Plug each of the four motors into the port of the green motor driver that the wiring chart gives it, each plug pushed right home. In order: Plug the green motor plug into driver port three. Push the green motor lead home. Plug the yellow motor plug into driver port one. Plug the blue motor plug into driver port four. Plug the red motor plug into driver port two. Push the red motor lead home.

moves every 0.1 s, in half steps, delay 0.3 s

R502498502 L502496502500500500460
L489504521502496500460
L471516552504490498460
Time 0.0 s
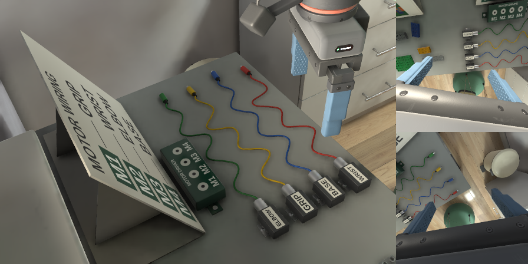C545 R489598487500600500485500599110e574557580 L530596357500600500485500599110e635555287

L455526577508478493460
L446532592513466491467
L442538596519456491500
L444540594521452491500
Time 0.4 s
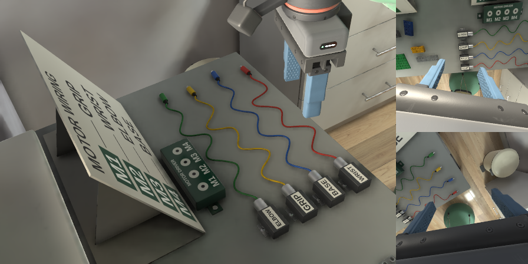C545 R489598487500600500485500599110e574557580 L526599364501600503480498598054e631557290

L446542592521450491500e445546584
L446542590519450491500
L442548592521450489500
L442550590521450491500
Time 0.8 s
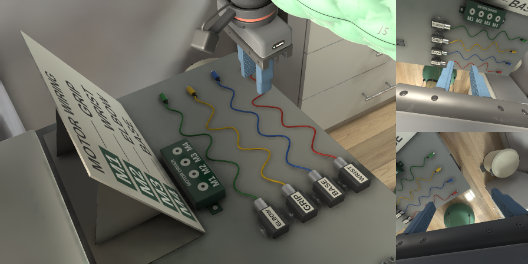C545 R489599487500600500485500599110e574557580 L513608384506598518449488585032e619568306

R502496500 L440554592521448491500
L442556590521448491500
L444556586521450491500
R504496498 L445558584521450491500e472536592
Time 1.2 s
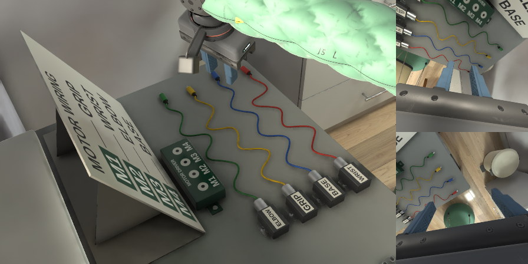C545 R489598487500600500485500599110e574557580 L500619404505594535420483558032e610577323

L447556578519450491500
L447556574521448491500
L452556567521448491500
L454558565521448491500
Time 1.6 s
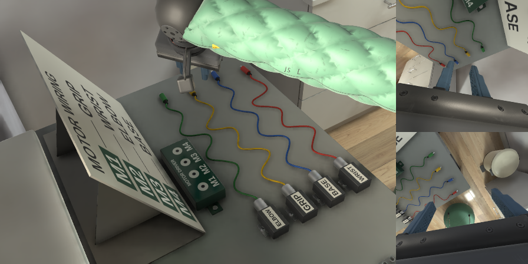C545 R489598487500600500485500599110e574557580 L487632422498587549404485523032e606587340

L458558561519450491500
L460560557519450491500
L465558550516462493500
L471556542510476497500
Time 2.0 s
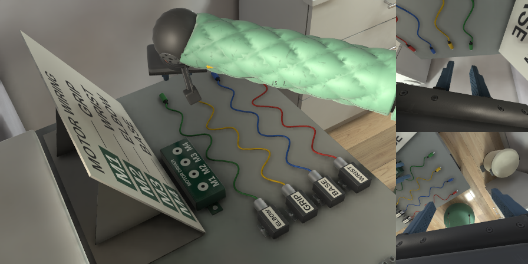C545 R489598487500600500485500599110e574557580 L477645437485579559401493484032e604595357

L480546529
L489540519500496502500
L495522508
hold
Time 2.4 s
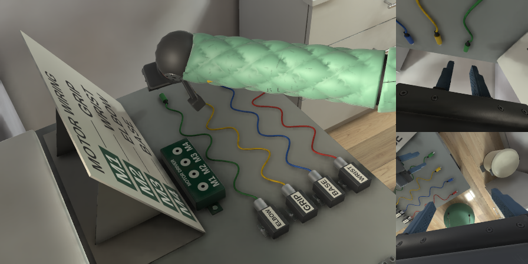C545 R489598487500600500485500599110e574557580 L469658448475574562408501462032e604599372

hold
hold
L502500498502500500500e481482519
L498514504508498503500e482486533
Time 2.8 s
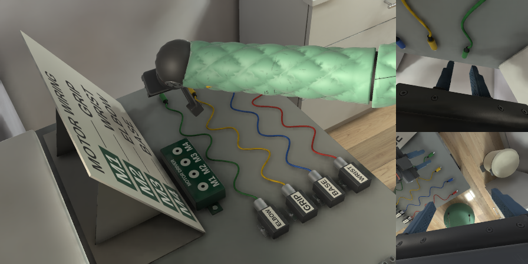C545 R489598487500600500485500599110e574557580 L468663450474574561408500461032e602599378

L493528509515496507500e485492549
L497532510514498505500
L498524504510498503500
L500514500504498504500
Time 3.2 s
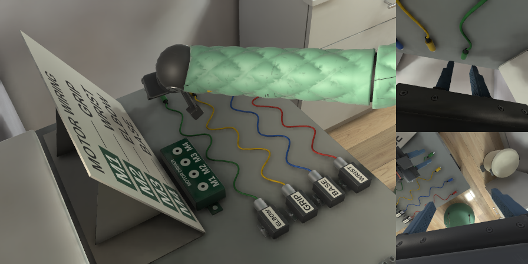C545 R489598487500600500485500599110e574557580 L467665451472572564408500460032e602599378

L504512500
hold
hold
L504496498500500500468
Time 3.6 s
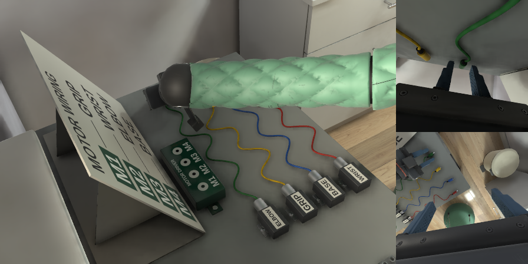C545 R489598487500600500485500599110e574557580 L466671453470567568409500459032e602600384

L504496498
hold
hold
hold
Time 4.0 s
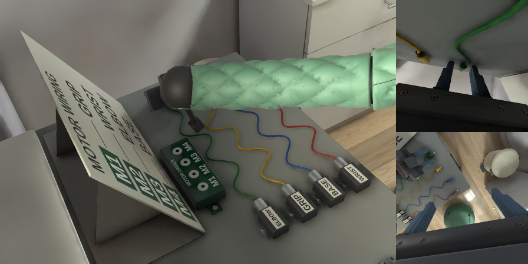C545 R489598487500600500485500599110e574557580 L466672453470567568409500459021e602600384

hold
L503474488492506503500
L507454478482512507500
L508450469471520510500
L510456465463528513500
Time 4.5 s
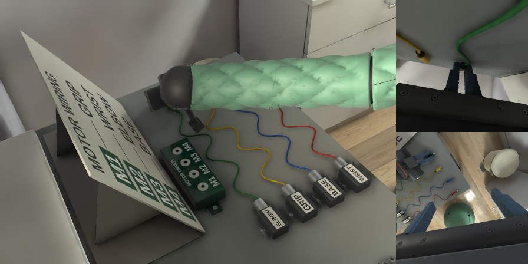C545 R489598487500600500485500599110e574557580 L466672453470567568409500459011e602600384

L509458459459530513500
L513464453459530513500
L515464451459530515500e472462468
L517466449457532515500e476460466
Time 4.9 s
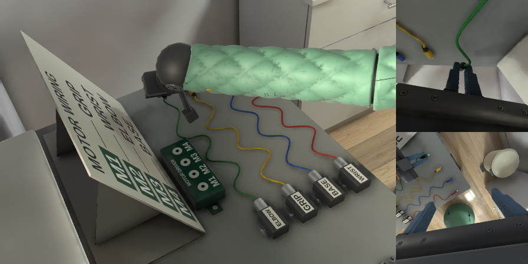C545 R489598487500600500485500599110e574557580 L468663447473577557404487474011e601597375

L516468445457532513500e480462467
L518470443459530513500e482466469
L518474443459530515500
L520476441457530515500
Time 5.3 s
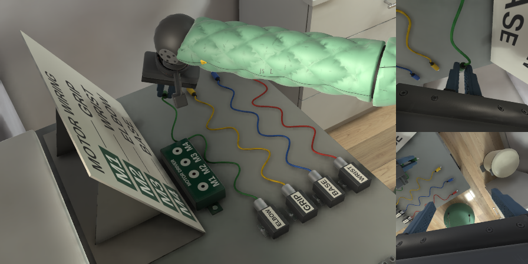C545 R489598487500600500485500599110e574557580 L470656437475590536404472502011e599591363

L520478441457530513500
L520480441457530513500
L520486443459530513500
L518488445459530515500e496474470
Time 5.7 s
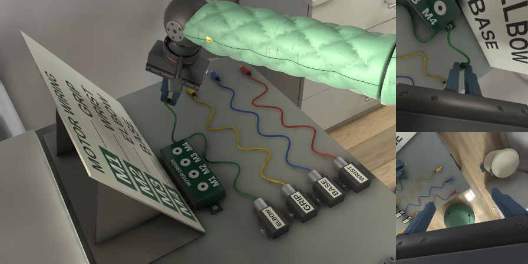C545 R489598487500600500485500599110e574557580 L474651425471595513411468533011e599585352

L519490449459530515500e496474472
L519494451459530515500e498478476
L517498455459528515500e499482482
L515502457459528513500
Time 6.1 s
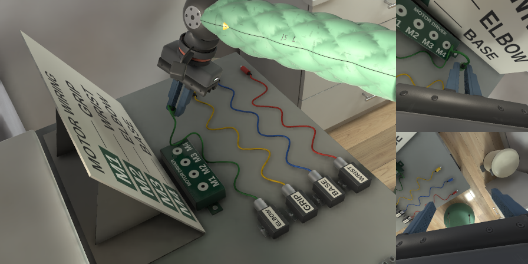C545 R489598487500600500485500599110e574557580 L478648412461592491425475562011e600579341

L513510457463526513500
L509516457471520510500
L504522464482512505500
L499520478
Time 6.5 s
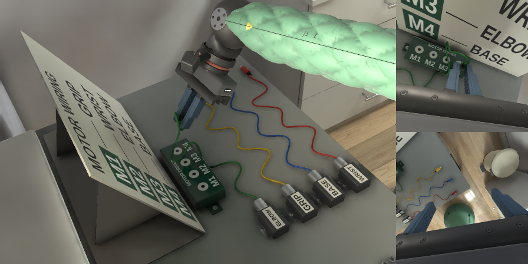C545 R489598487500600500485500599110e574556580 L481649403448581473443491582011e601575333

L499514490
hold
hold
hold
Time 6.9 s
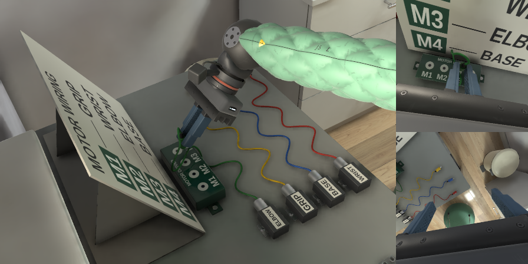C545 R489598487500600500485500599110e574556580 L481653395442575468452501588011e603575330

hold
L504496498
L506494498
hold
hold
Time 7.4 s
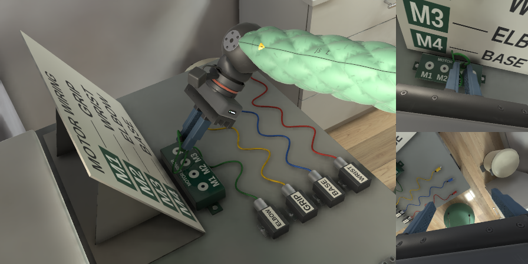C545 R489598487500600500485500599110e574556580 L481654395442575468452500588011e603575330

hold
L502504498500484502500e484510533
L502510498500466502500
L502514502500458500500
L502512500500462500500
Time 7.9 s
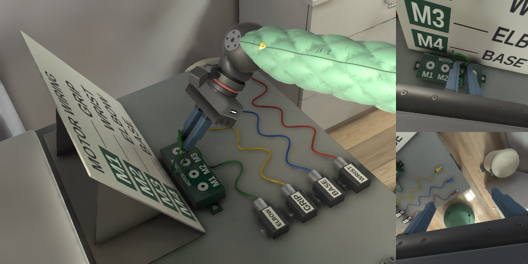C545 R489598487500600500485500599110e574556580 L482654395442575468452500588011e603575330

L502506500498476502500
hold
L504496496
hold
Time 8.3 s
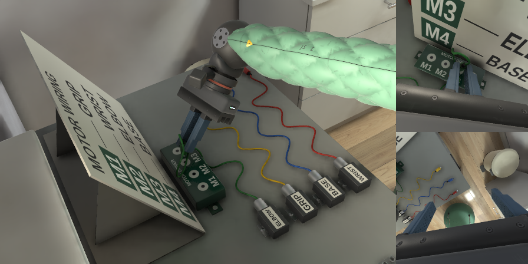C545 R489598487500600500485500599110e574557580 L482657395452575454430500572011e600579340

hold
L498498502502488498500e482500537
L494502504502478498500
L494504504500484500500
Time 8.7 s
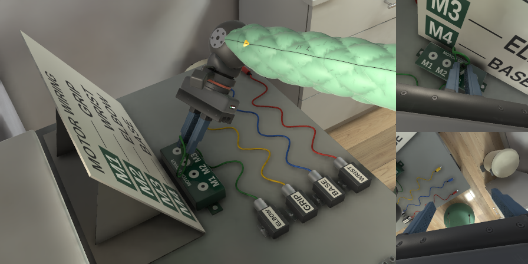C545 R489598487500600500485500599110e574557580 L482657395453574451428500569011e600580341

L498508500500494500500
L502504498
L504502498
L506502496
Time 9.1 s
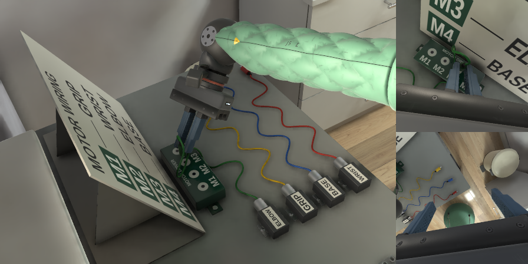C545 R489599487500600500485500599110e574557580 L481658396459575447421500561011e598581347

L506502498
L506500498
L506498498
hold
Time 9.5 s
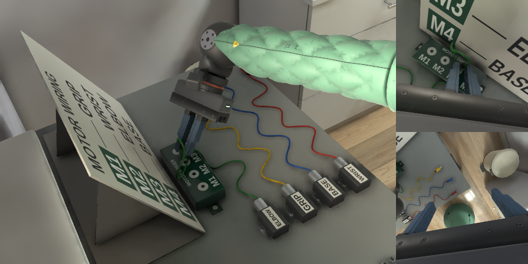C545 R489598487500600500485500599110e574557580 L481660396459575447421500561011e598581347

L504498498
L504500498
L504504498
L502508500
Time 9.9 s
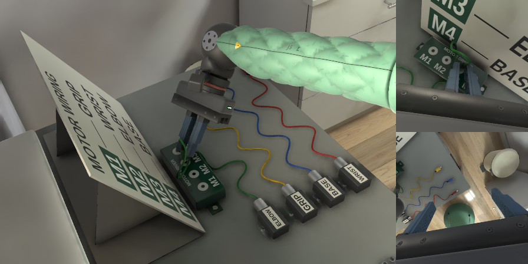C545 R489598487500600500485500599110e574557580 L481660395459575447421500561011e598582347

L502510500
L502514498
L502516498
L502518498
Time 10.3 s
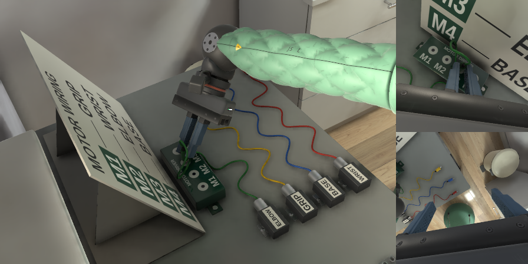C545 R489598487500600500485500599110e574557580 L481661395459575447421500561011e598582347

L502518498
L502516498
hold
hold
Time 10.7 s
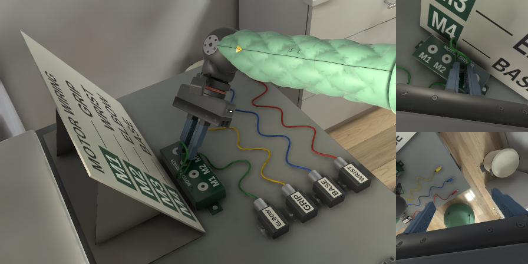C545 R489598487500600500485500599110e574557580 L481663395459574447421500561011e598583349

L502506498
L502500498502500500511
hold
hold
hold
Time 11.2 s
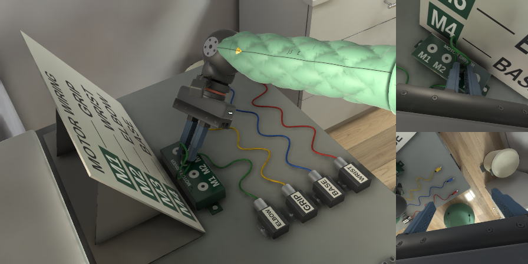C545 R489598487500600500485500599110e574557580 L481663395459574447421500561011e599583349

hold
hold
L504498498
hold
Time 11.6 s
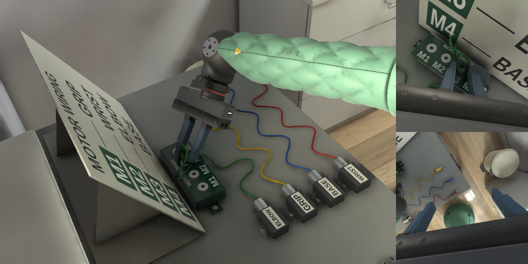C545 R489598487500600500485500599110e574557580 L481664395459574447421500561022e599583349

hold
L511484509e489494513
L517470521
L522454537506498500500
L527446548514494499500
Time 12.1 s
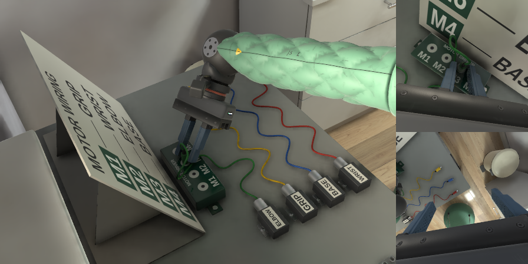C545 R489598487500600500485500599110e574557580 L482663395459574447421500561022e599583348

L524446557528486498500
L520456555542480495510e501510514
L514464555550476495500e503514516
L509470549550476497500e507520518
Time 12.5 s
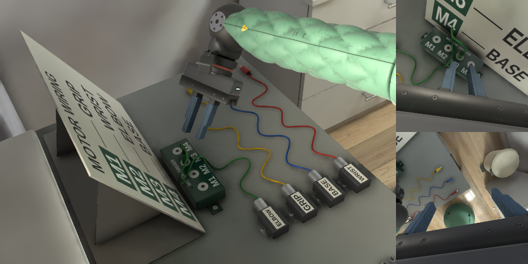C545 R489598487500600500485500599110e574557580 L486654404461578452419496558022e599582346

L507476550550474497500e511526521
L505480550550476497500e512528523
L503484552550476497500e514532525
L503488548550476497500e516536527
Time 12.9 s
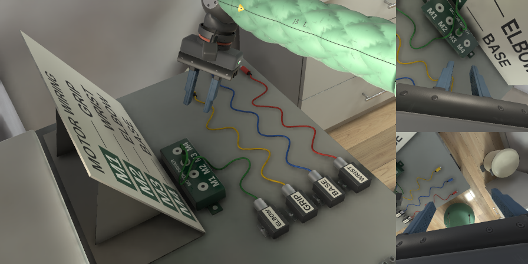C545 R489598487500600500485500599110e574557580 L489647416470592476410481539032e601585346

L501492546548476497500e518534527
L499496546550476497500
L499500546550478497500
L497502546550478497500
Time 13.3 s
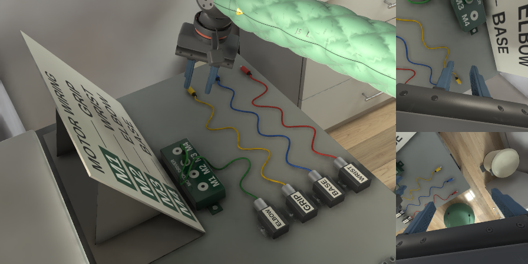C545 R489598487500600500485500599110e574557580 L489644427474596506404474513032e606592349

L497506544550476497500
L497512542548476497500
L497516540550476497500e531542542
L495518538550476499500e531542546
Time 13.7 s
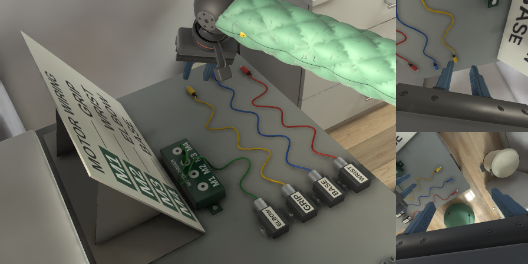C545 R489598487500600500485500599110e574557580 L488645437473589536404477486032e612601354

L494524536550474499500e534544554
L495530538548476497500
L495540538536482498500
L494548536522490501500
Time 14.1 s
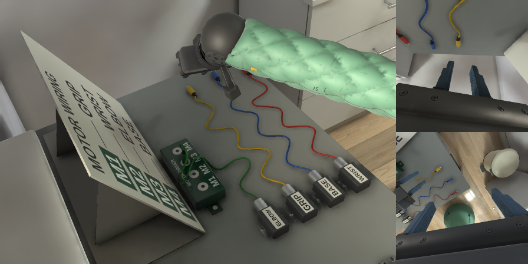C545 R489598487500600500485500599110e574557580 L486649446467572561408489463032e621611361

L494544526
L497536516502498500500
L500520506
L502506500
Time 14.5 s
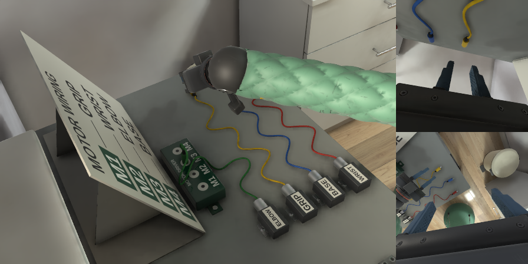C545 R489598487500600500485500599110e574557580 L485659454460557572413500451032e627618372

hold
hold
hold
hold
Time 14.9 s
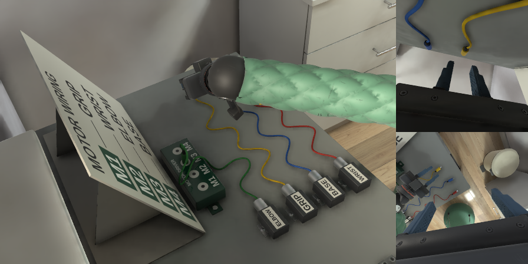C545 R489598487500600500485500599110e574557580 L484663456460557572413500451032e626619376

L498512504
L497528508500498502500
L499530508
L500524504
L500516500
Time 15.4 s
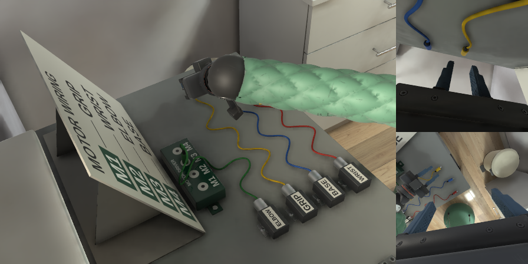C545 R489598487500600500485500599110e574557580 L484664456460557572413500451032e626619376

L502512500
hold
hold
L502496498500500500468
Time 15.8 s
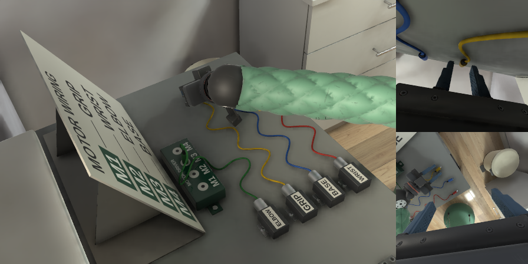C545 R489598487500600500485500599110e574557580 L483670458459557571413500450032e626619380

hold
hold
hold
hold
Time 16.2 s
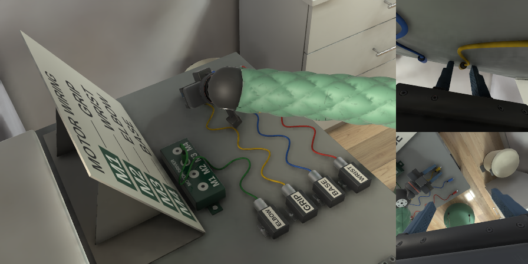C545 R489598487500600500485500599110e574557580 L483671458459557571413500450032e626619380

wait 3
L503472492494504500500
L505448482488508503500e476478472
L504438464474518508500
L505442452463530513500
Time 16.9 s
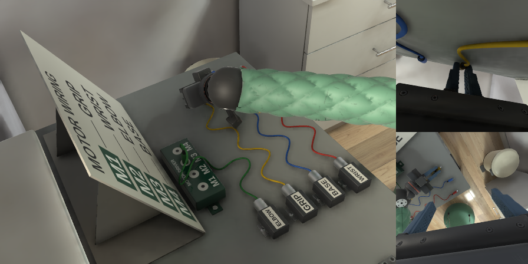C545 R489598487500600500485500599110e574557580 L483671457459557571413500450011e625619380

L506444443455534513500
L506450437453536511500
L507454431453536511500
L509460427455534513500
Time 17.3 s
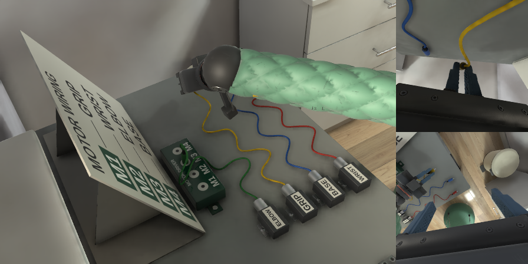C545 R489598487500600500485500599110e574557580 L483660451464567565408487463011e622614369

L511462421455534513500
L511466419455534511500e466446448
L511468417455534511500e470446448
L513474417455534511500e477450451
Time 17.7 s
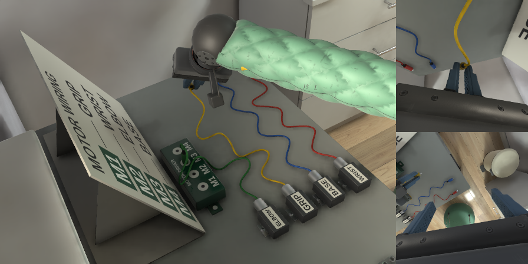C545 R489599487500600500485500599110e574557580 L485651437471584546405470495011e615604355

L513478417455534513500e483454455
L513482417455534513500e489458457
L513486419455534513500e491462460
L513492419455534513500e493464462
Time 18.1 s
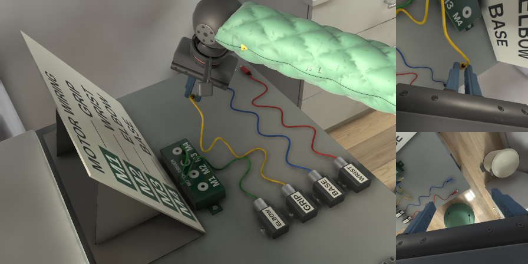C545 R489598487500600500485500599110e574557580 L487645419472593523411466530011e612594341

L511498423455532513500e496466466
L511504431455532511500
L510508433453534513500
L508514437457532513500
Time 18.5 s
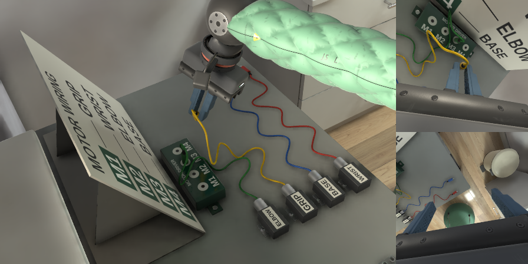C545 R489598487500600500485500599110e574557580 L489643402465594498426474562011e612585329

L506526443467524510500
L503534448476516506500
L500534466490508503500e498502502
L499532478
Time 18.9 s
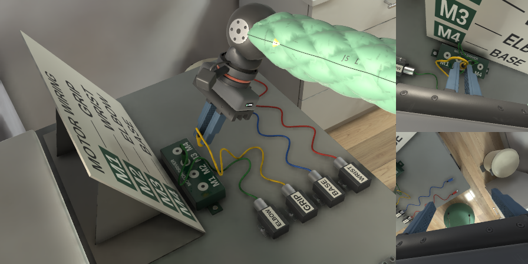C545 R489598487500600500485500599110e574556580 L491646388454586478445492583011e614580321

L499516490
hold
hold
L502498500
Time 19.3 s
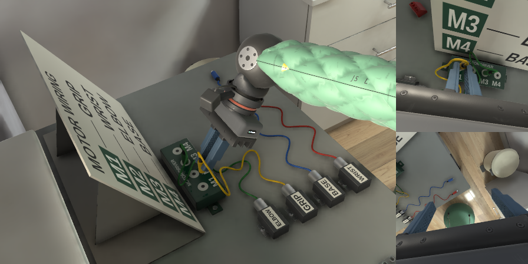C545 R489598487500600500485500599110e574557580 L491653380450582473452500588011e616580318

L502500500
L502508500
L502518500
L502524500
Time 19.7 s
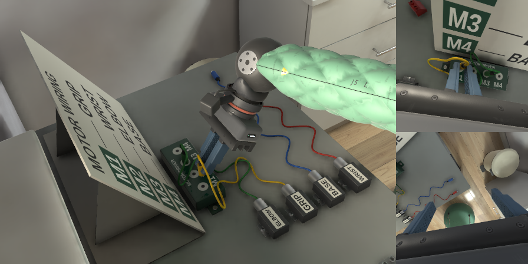C545 R489598487500600500485500599110e574557580 L491654379450582473452500588011e616580318

L502522500
L502516500
L502512500
L502510500
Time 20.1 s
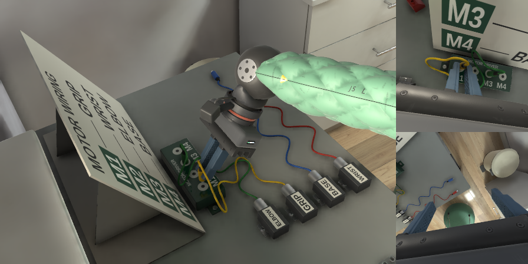C545 R489598487500600500485500599110e574557580 L490659380450582473452500588011e616582320

L502510500
L502512500
L502516500
L502518500
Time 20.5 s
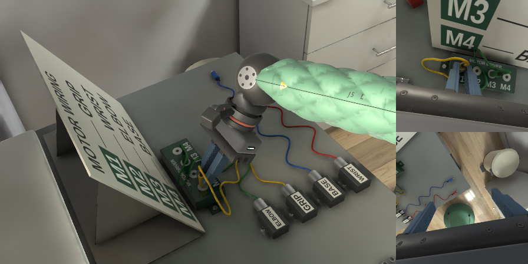C545 R489598487500600500485500599110e574557580 L490662379450582473452500588011e617583321

L502518500e489504517
hold
L502510500
hold
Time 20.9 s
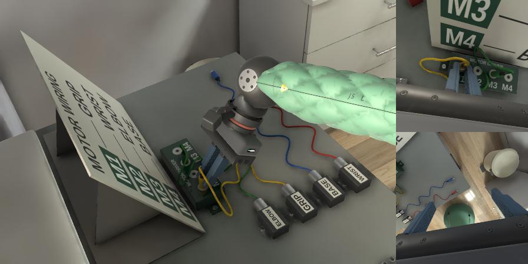C545 R489598487500600500485500599110e574557580 L490663379449582472452500588011e617584322

hold
L502504500
L502500500500500498511
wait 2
L502496500502502500500
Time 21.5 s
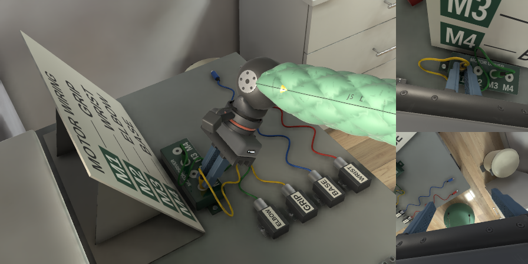C545 R489598487500600500485500599110e574557580 L490663379450582472452500588011e616584322

hold
hold
hold
hold
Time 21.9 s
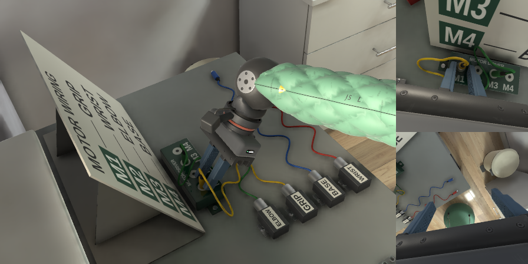C545 R489598487500600500485500599110e574557580 L490664380450582473452500588022e616584322

hold
L513484507
L525468516
L534454536506496500500
L538448552512490495500e493500509
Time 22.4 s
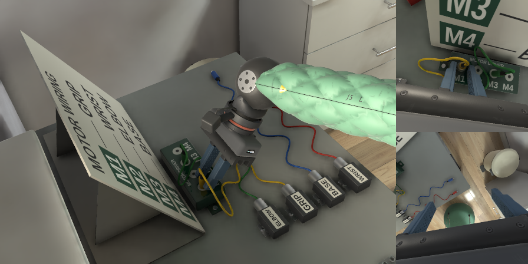C545 R489598487500600500485500599110e574557580 L490664380450582473452500588022e617584321

L534448564525482490500e487504519
L527456570537474486510e488514529
L521466575545468483500e489524539
L515472575545468483500e489528545
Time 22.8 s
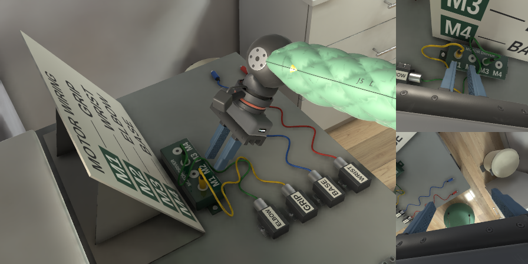C545 R489598487500600500485500599110e574557580 L497655387452584475449497586022e618583320

L511476575545468483500e491530549
L509478580545468485500e491534553
L507484580545468485500e494536555
L505488582545470485500
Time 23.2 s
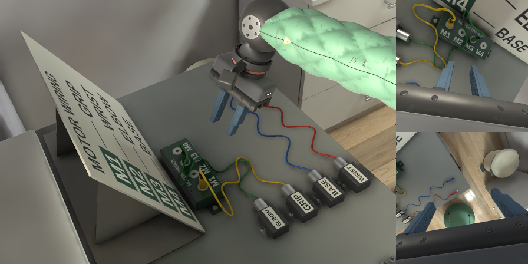C545 R489598487500600500485500599110e574557580 L501648402465594493431480569032e617587325

L503492582545470485500
L501496580543468485500
L501500580543468483500
L499504578545470485500e508542564
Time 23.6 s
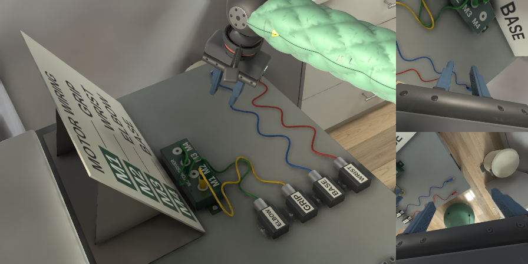C545 R489598487500600500485500599110e574557580 L502644420475595518414470542032e617595334

L499508574545470485500e512542561
L499512572545468485500e518544567
L499514570545468485500
L498518566545468485500
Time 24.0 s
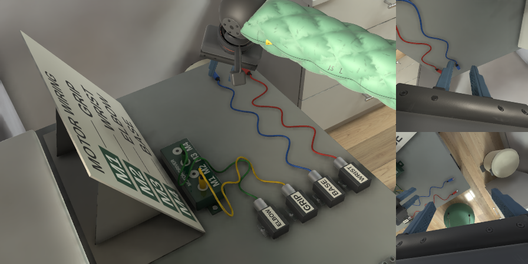C545 R489598487500600500485500599110e574557580 L501645438479588543404472511032e620604346

L496524564545468485500
L496530560541470487500
L498540560529478490500
L497546552516488495500
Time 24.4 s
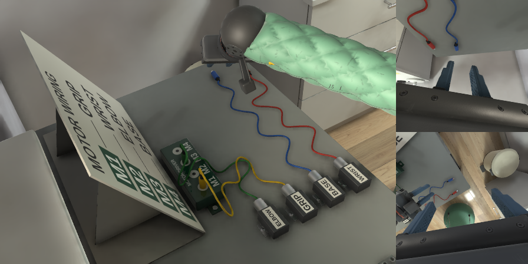C545 R489598487500600500485500599110e574557580 L501649453476572565403486480032e627615359

L496544536508494499500
L499538520
L501518508
hold
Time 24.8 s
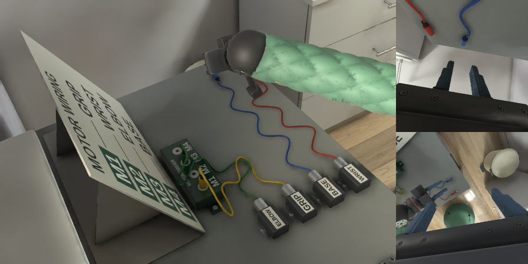C545 R489598487500600500485500599110e574557580 L499657466470558576407500463032e632622373

hold
hold
L500514504
L497530510498502500500
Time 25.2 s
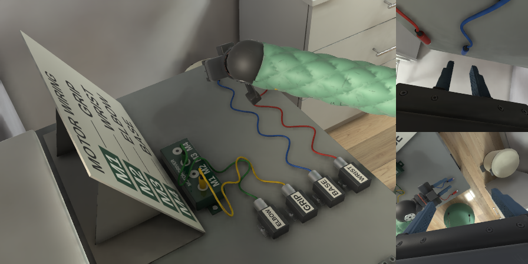C545 R489598487500600500485500599110e574557580 L499663469469557576407500462032e633623377

L499532510e477490522
L500522504
L502516498
L502510500
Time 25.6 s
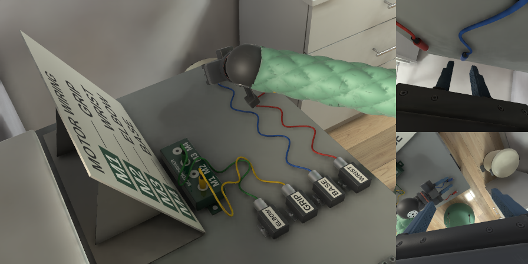C545 R489598487500600500485500599110e574557580 L498667471470558576407500463032e632623379

L502504498
hold
hold
L502498500500500500468
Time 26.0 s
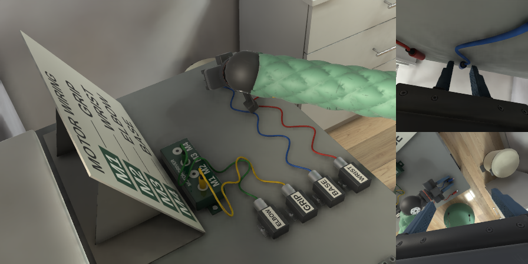C545 R489598487500600500485500599110e574557580 L498671471470558576407500463032e631623380

hold
hold
hold
hold
hold
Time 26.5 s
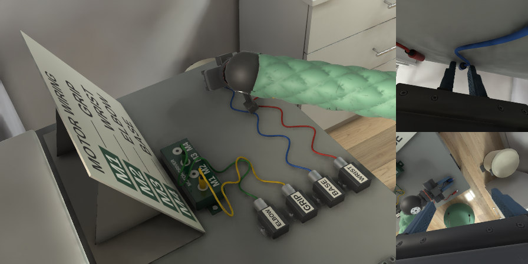C545 R489598487500600500485500599110e574557580 L498671471470558576407500463013e631622380

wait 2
L499472492496504502500
L497448482490508505500
L494438468477516510500
L491442460463526513500
L485444451457532515500
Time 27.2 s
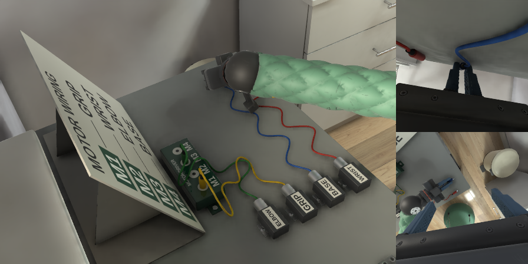C545 R489598487500600500485500599110e574557580 L498670471470559575407499464011e631622380

L484452447457532515500
L484456441455532515500e435436460
L484456437455532517500e437434462
L483460429455532517500e443436464
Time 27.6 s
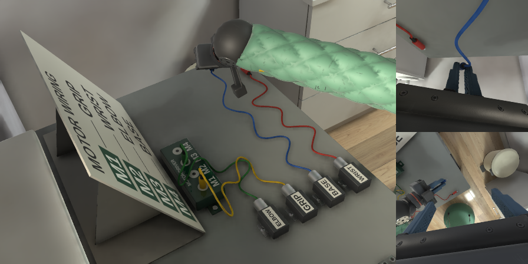C545 R489598487500600500485500599110e574557580 L495658463476573564403484482011e622614370

L483464429457530515500
L481468427457530515500
L481474427455532515500
L483478427455532515500
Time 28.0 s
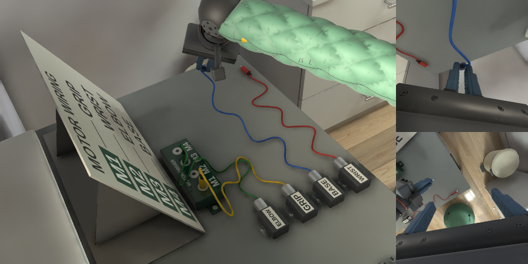C545 R489598487500600500485500599110e574556580 L492650450479588542405471513011e611602359

L481480425455530517500
L483488427455530517500e470452478
L483492429455532517500
L484496433457532515500
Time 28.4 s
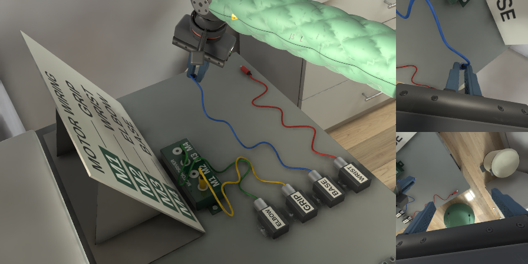C545 R489598487500600500485500599110e574557580 L487645434475595517415470544011e604591350

L484502439455530515500
L486508441455530517500
L486514447459530517500
L487526449467524512500e492486497
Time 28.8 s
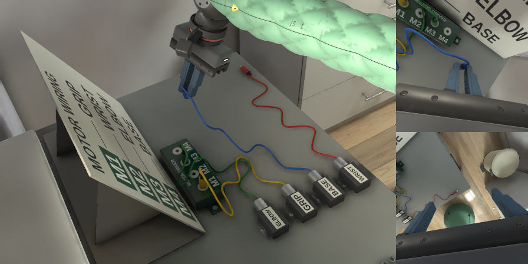C545 R489598487500600500485500599110e574557580 L483643419465593493432480570011e601582343

L485532455478514507500
L488534469490506505500
L493530482
L498516494
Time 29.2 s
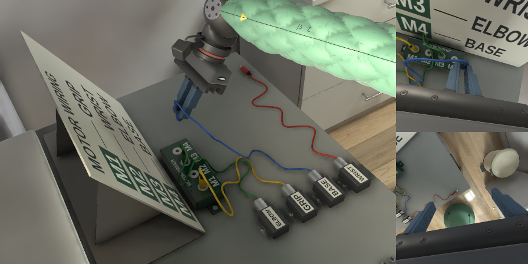C545 R489598487500600500485500599110e574557580 L480648408452584474450497586011e600578338

hold
hold
L504496498
L504498498
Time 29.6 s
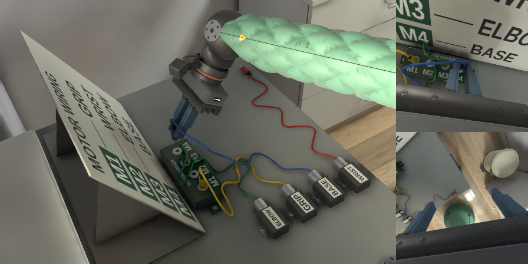C545 R489598487500600500485500599110e574557580 L477654403449582472452500588011e601579339

L502508498
L502518498
L504524500
L504524500
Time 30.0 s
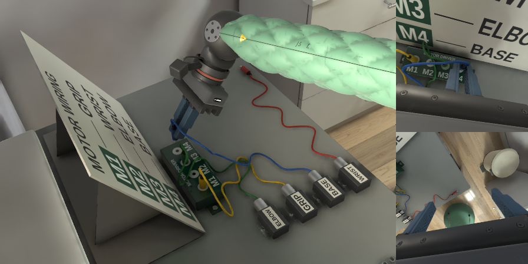C545 R489598487500600500485500599110e574557580 L477654403449582472452500588011e601579339

L502518498
L502512498e491502521
L502508500
L502508500
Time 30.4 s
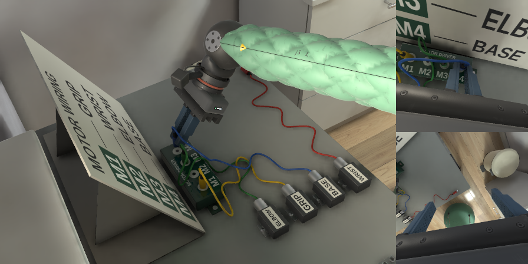C545 R489598487500600500485500599110e574557580 L477660403449582472452500588011e601582341

L502514500
L502516500
L502518500
L502518498
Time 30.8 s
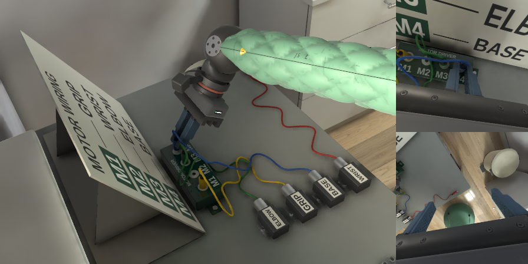C545 R489598487500600500485500599110e574557580 L477662403449581472452500588011e601582342

L502516498
hold
hold
L502504500
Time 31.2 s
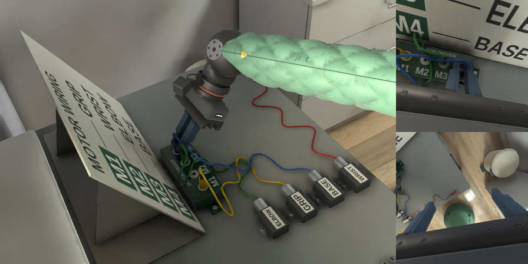C545 R489598487500600500485500599110e574557580 L477664403449581472452500588011e601583343

L502500500502500498511
hold
L502498500
hold
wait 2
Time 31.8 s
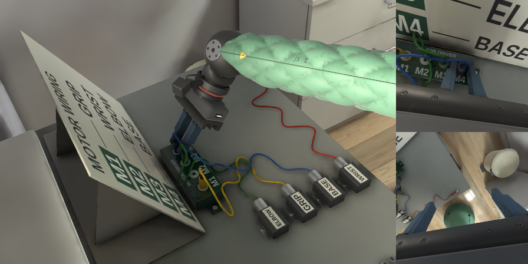C545 R489599487500600500485500599110e574557580 L477664403449582472452500588022e601583343

hold
hold
hold
L512486505
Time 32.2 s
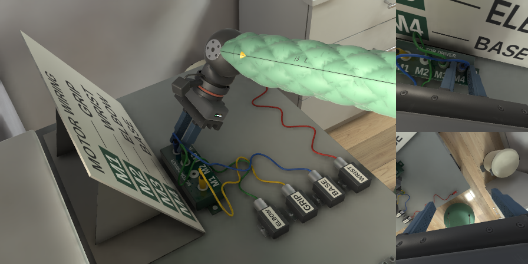C545 R489598487500600500485500599110e574557580 L477664403449582472452500588022e601583342

L525470514
L538456526502498500500e498494496
L546450535508494497500e500496496
L549452545522484495500e504508504
L548458555535474490510e509520511
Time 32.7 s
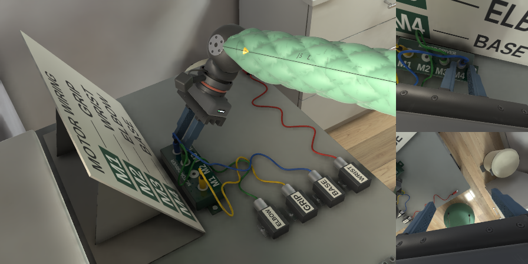C545 R489599487500600500485500599110e574557580 L480661405449582472452500588022e602583341

L542464555543468487500e509526517
L538470554543468487500e513530521
L538476554543468489500e516534523
L536480554543468489500e518536523
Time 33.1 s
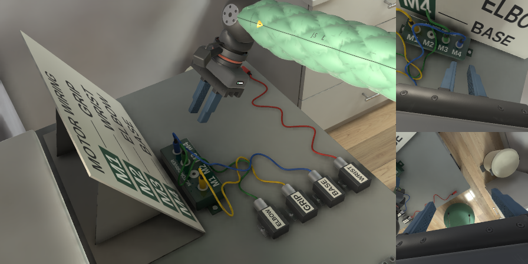C545 R489598487500600500485500599110e574557580 L489651415455587480442489581022e604584338

L536482556543468489500
L534486556541470489500
L534490556541468489500
L534492556543468489500
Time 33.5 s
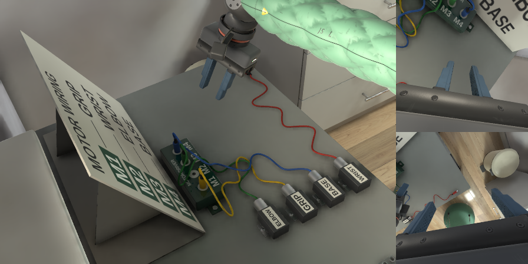C545 R489598487500600500485500599110e574557580 L497646427466594500423472558032e609591340

L534496556543468489500
L530500554541470489500e534544532
L530502552543470489500
L530504552543468489500
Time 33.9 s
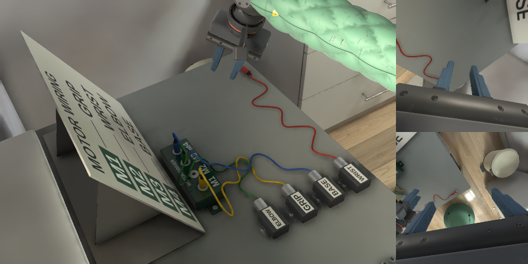C545 R489598487500600500485500599110e574557580 L504644439471593523410465527032e617601345

L529510550543468489500
L527512550543468489500
L523516545543468489500
L523518543541468489500e557548548
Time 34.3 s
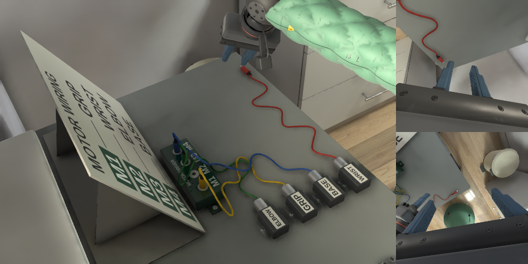C545 R489598487500600500485500599110e574557580 L510645451471585544405470495032e627612350

L521524541541470489500e557546550
L521530543542470491500e560544560
L519540541530478494500e546534557
L517546541516488497500e525520550
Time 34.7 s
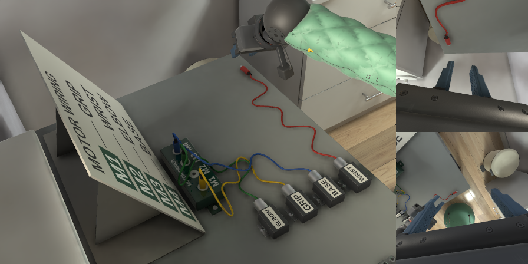C545 R489598487500600500485500599110e574557580 L515649461465571561408485465032e641623360

L508544530506494500500e507510538
L501536516
L500520506
hold
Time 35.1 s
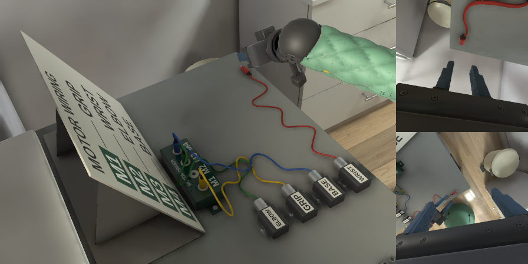C545 R489598487500600500485500599110e574557580 L518658470458558570414499449032e652631370

hold
hold
L498512504502500500500
L497528510
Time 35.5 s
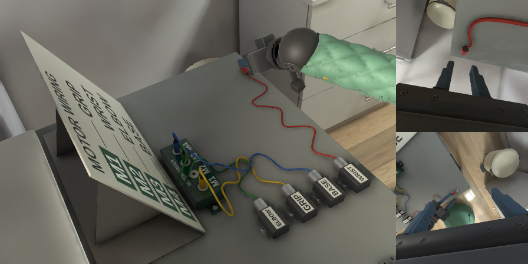C545 R489598487500600500485500599110e574557580 L518663473457558569415499448032e653632373

L497532508
L498524504
L500516500
L502510500
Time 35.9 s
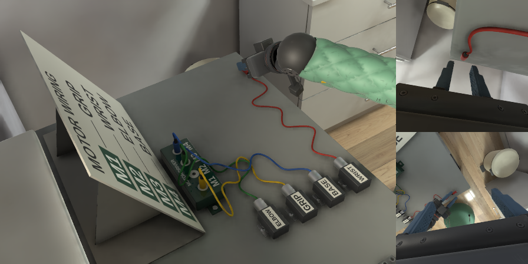C545 R489598487500600500485500599110e574557580 L518667474457557570415500448032e653632375

L502504498
hold
hold
L502498500500500500468
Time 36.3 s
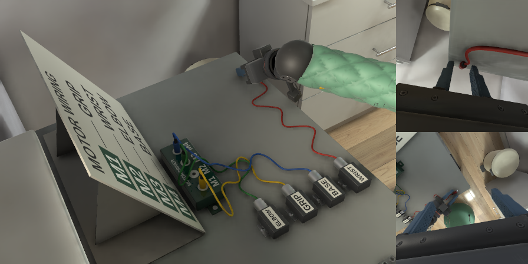C545 R489598487500600500485500599110e574557580 L517671475457557570415500448032e653632376

hold
hold
hold
hold
hold
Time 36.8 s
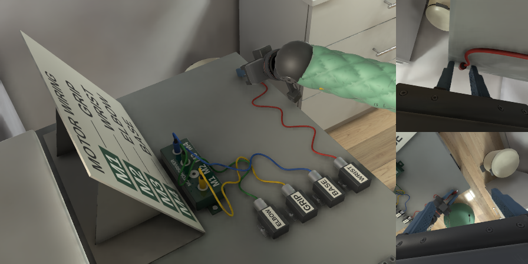C545 R489598487500600500485500599110e574557580 L517671475457557570415500448019e653632376

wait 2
L499474492496502502500
L497452482490508503500e468484476
L490442465478518505500e445468456
L485444451466526508500e426456445
L482448443459532511500
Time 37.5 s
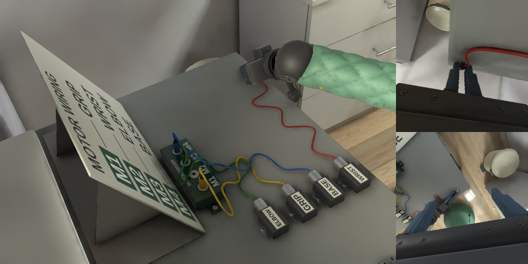C545 R489598487500600500485500599110e574557580 L517670474457558569415499448011e652632376

L482454439457532511500
L478458433457532511500
L477460427457532511500
L475462420457534511500e428432449
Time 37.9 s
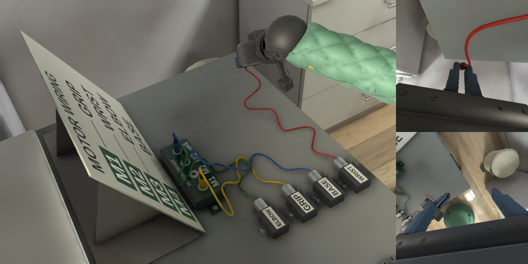C545 R489598487500600500485500599110e574557580 L514659465464570562408484465011e641625363

L474466416457534511500e433430450
L474470418459532511500e441436460
L472470412457532511500e445436462
L472476412457532511500e452438465
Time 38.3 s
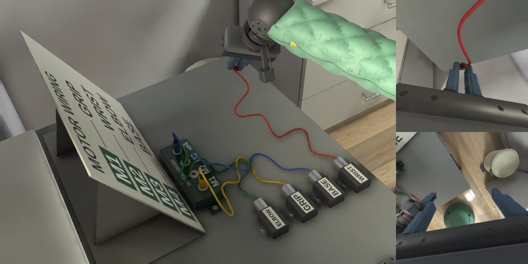C545 R489598487500600500485500599110e574557580 L508651450471585544405469496011e627612351

L472478412457532511500e456440469
L474484412457532511500e462446470
L472486414457532511500e466448472
L475492420459532511500
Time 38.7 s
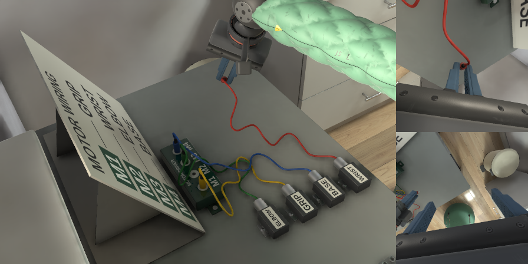C545 R489598487500600500485500599110e574557580 L502645432471593523411465529011e618599340

L475494420457532513500
L477500425457530513500
L477504429457532513500
L478510433459532511500e483468489
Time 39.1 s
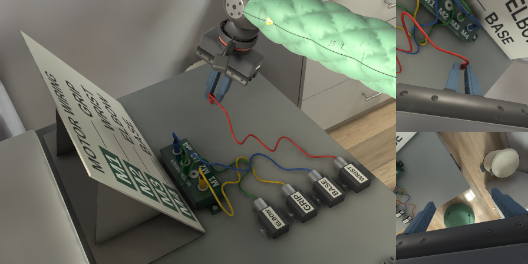C545 R489598487500600500485500599110e574557580 L496643413466594500424473560011e612588332

L480518437461528511500e485474493
L480526443470520508500e490486499
L483532453484512505500
L486530469
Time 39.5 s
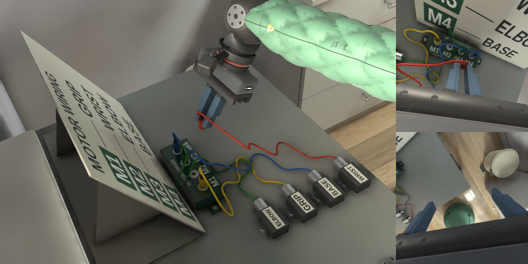C545 R489598487500600500485500599110e574557580 L491645398456587480443490581011e610581326

L493526482
L500514494
L502502498
hold
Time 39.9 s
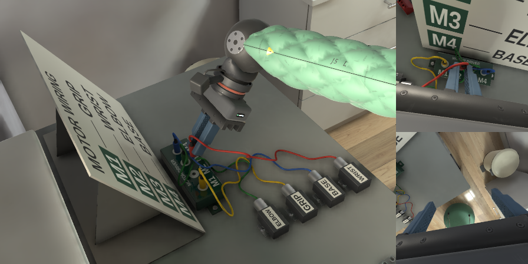C545 R489598487500600500485500599110e574557580 L487652388450582472452500588011e610579324

hold
L508498499
L512502499
L510512499
L506520500
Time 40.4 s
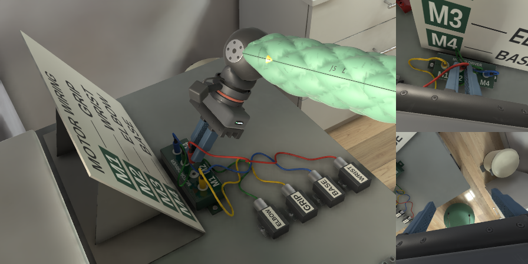C545 R489598487500600500485500599110e574557580 L486654387450582473452500588011e610580325

L504524500
L502520498
L502514498
L502504498e489498515
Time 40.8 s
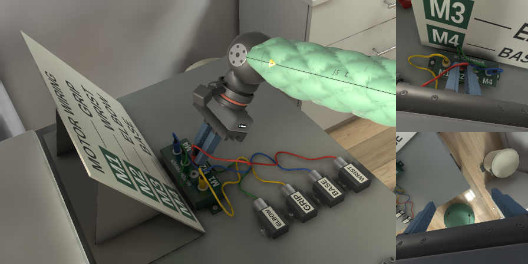C545 R489598487500600500485500599110e574557580 L488657388450582473452500588011e611581325

L500500498
L496496498
L496498498
L496496498
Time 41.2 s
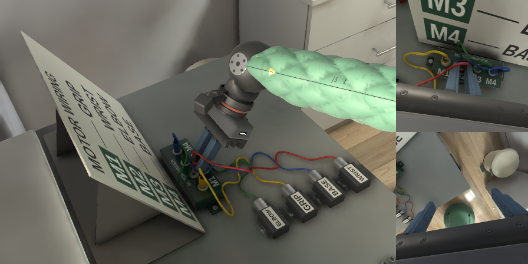C545 R489598487500600500485500599110e574557580 L488661388450582473452500588011e612582326

L498498498
hold
L502500500
L502502500
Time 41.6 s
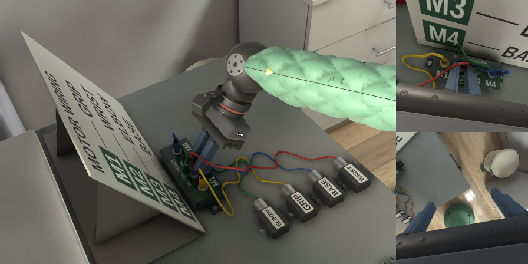C545 R489598487500600500485500599110e574557580 L486661387450582473452500588011e611582327

L502504500
L502508500500502500500
L502514500
L502516500
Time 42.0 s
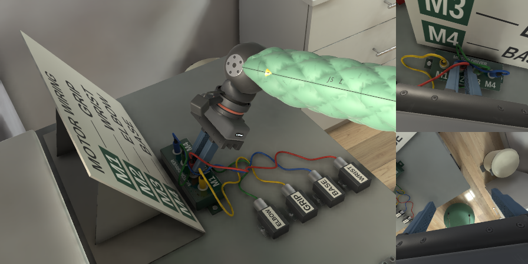C545 R489598487500600500485500599110e574557580 L486661387450582472452500588011e611582327

L502518500
L502518500
L502516500
hold
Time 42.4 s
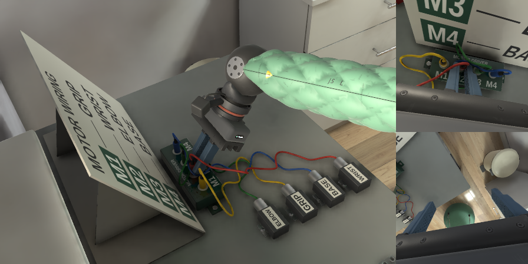C545 R489598487500600500485500599110e574557580 L486662387449581472452500588011e611583328

hold
L502506500
L502500500502500498511
hold
hold
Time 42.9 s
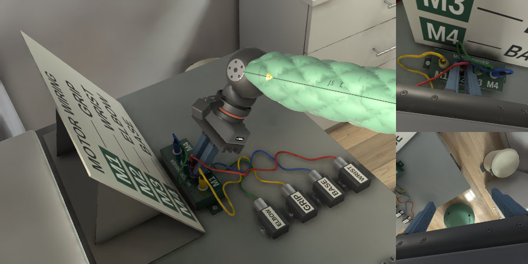C545 R489598487500600500485500599110e574557580 L486663387449581472452500588011e611583328

L504496498
L506494498
L516482503
L527468512
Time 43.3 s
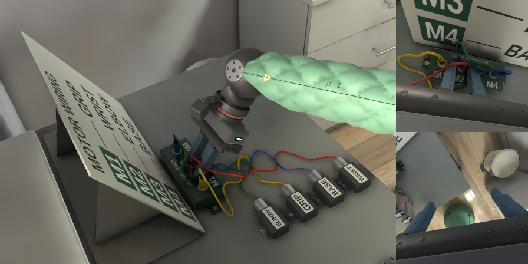C545 R489599487500600500485500599110e574557580 L486664388450582473452500588022e611583328

L540450521e499490488
L550436525500500500528e501486482
L560424528e505486480
L564420532e505488484
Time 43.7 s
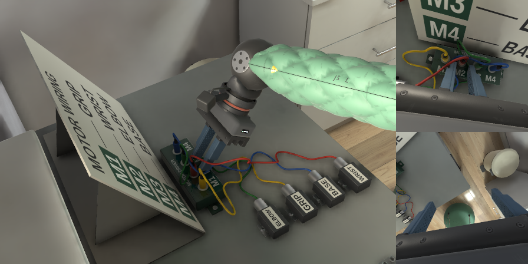C545 R489598487500600500485500599110e574557580 L490659389450582473452500588022e612583326

L558426530e501488488
L548440525e498492494
L529464512
hold
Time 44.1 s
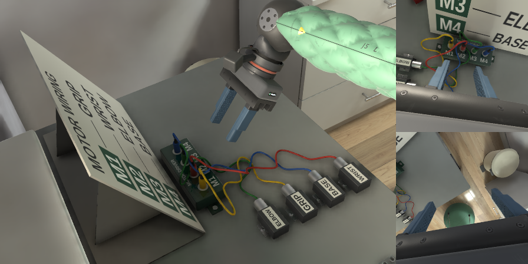C545 R489598487500600500485500599110e574557580 L502644396450582473452500588050e615579319

hold
hold
hold
hold
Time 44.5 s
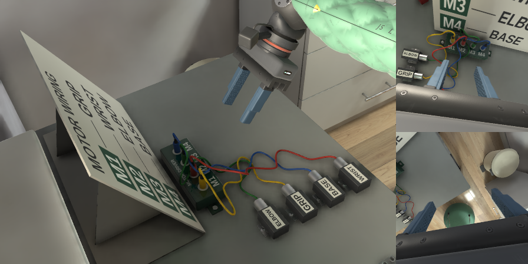C545 R489598487500600500485500599110e574557580 L507638398450582473452500588050e615578317

hold
hold
L502498500
hold
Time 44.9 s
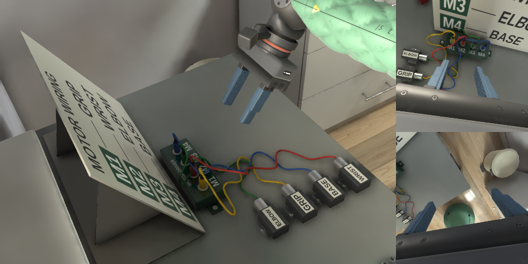C545 R489598487500600500485500599110e574557580 L507638398450582473452500588050e615578317

hold
hold
hold
hold
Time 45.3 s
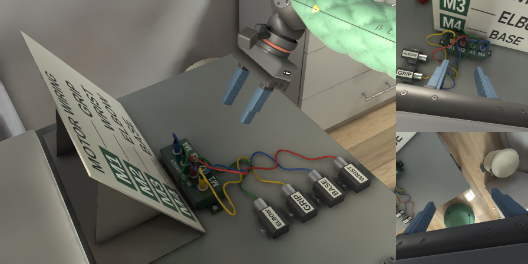C545 R489598487500600500485500599110e574557580 L507638399450582473452500588050e615578317

done
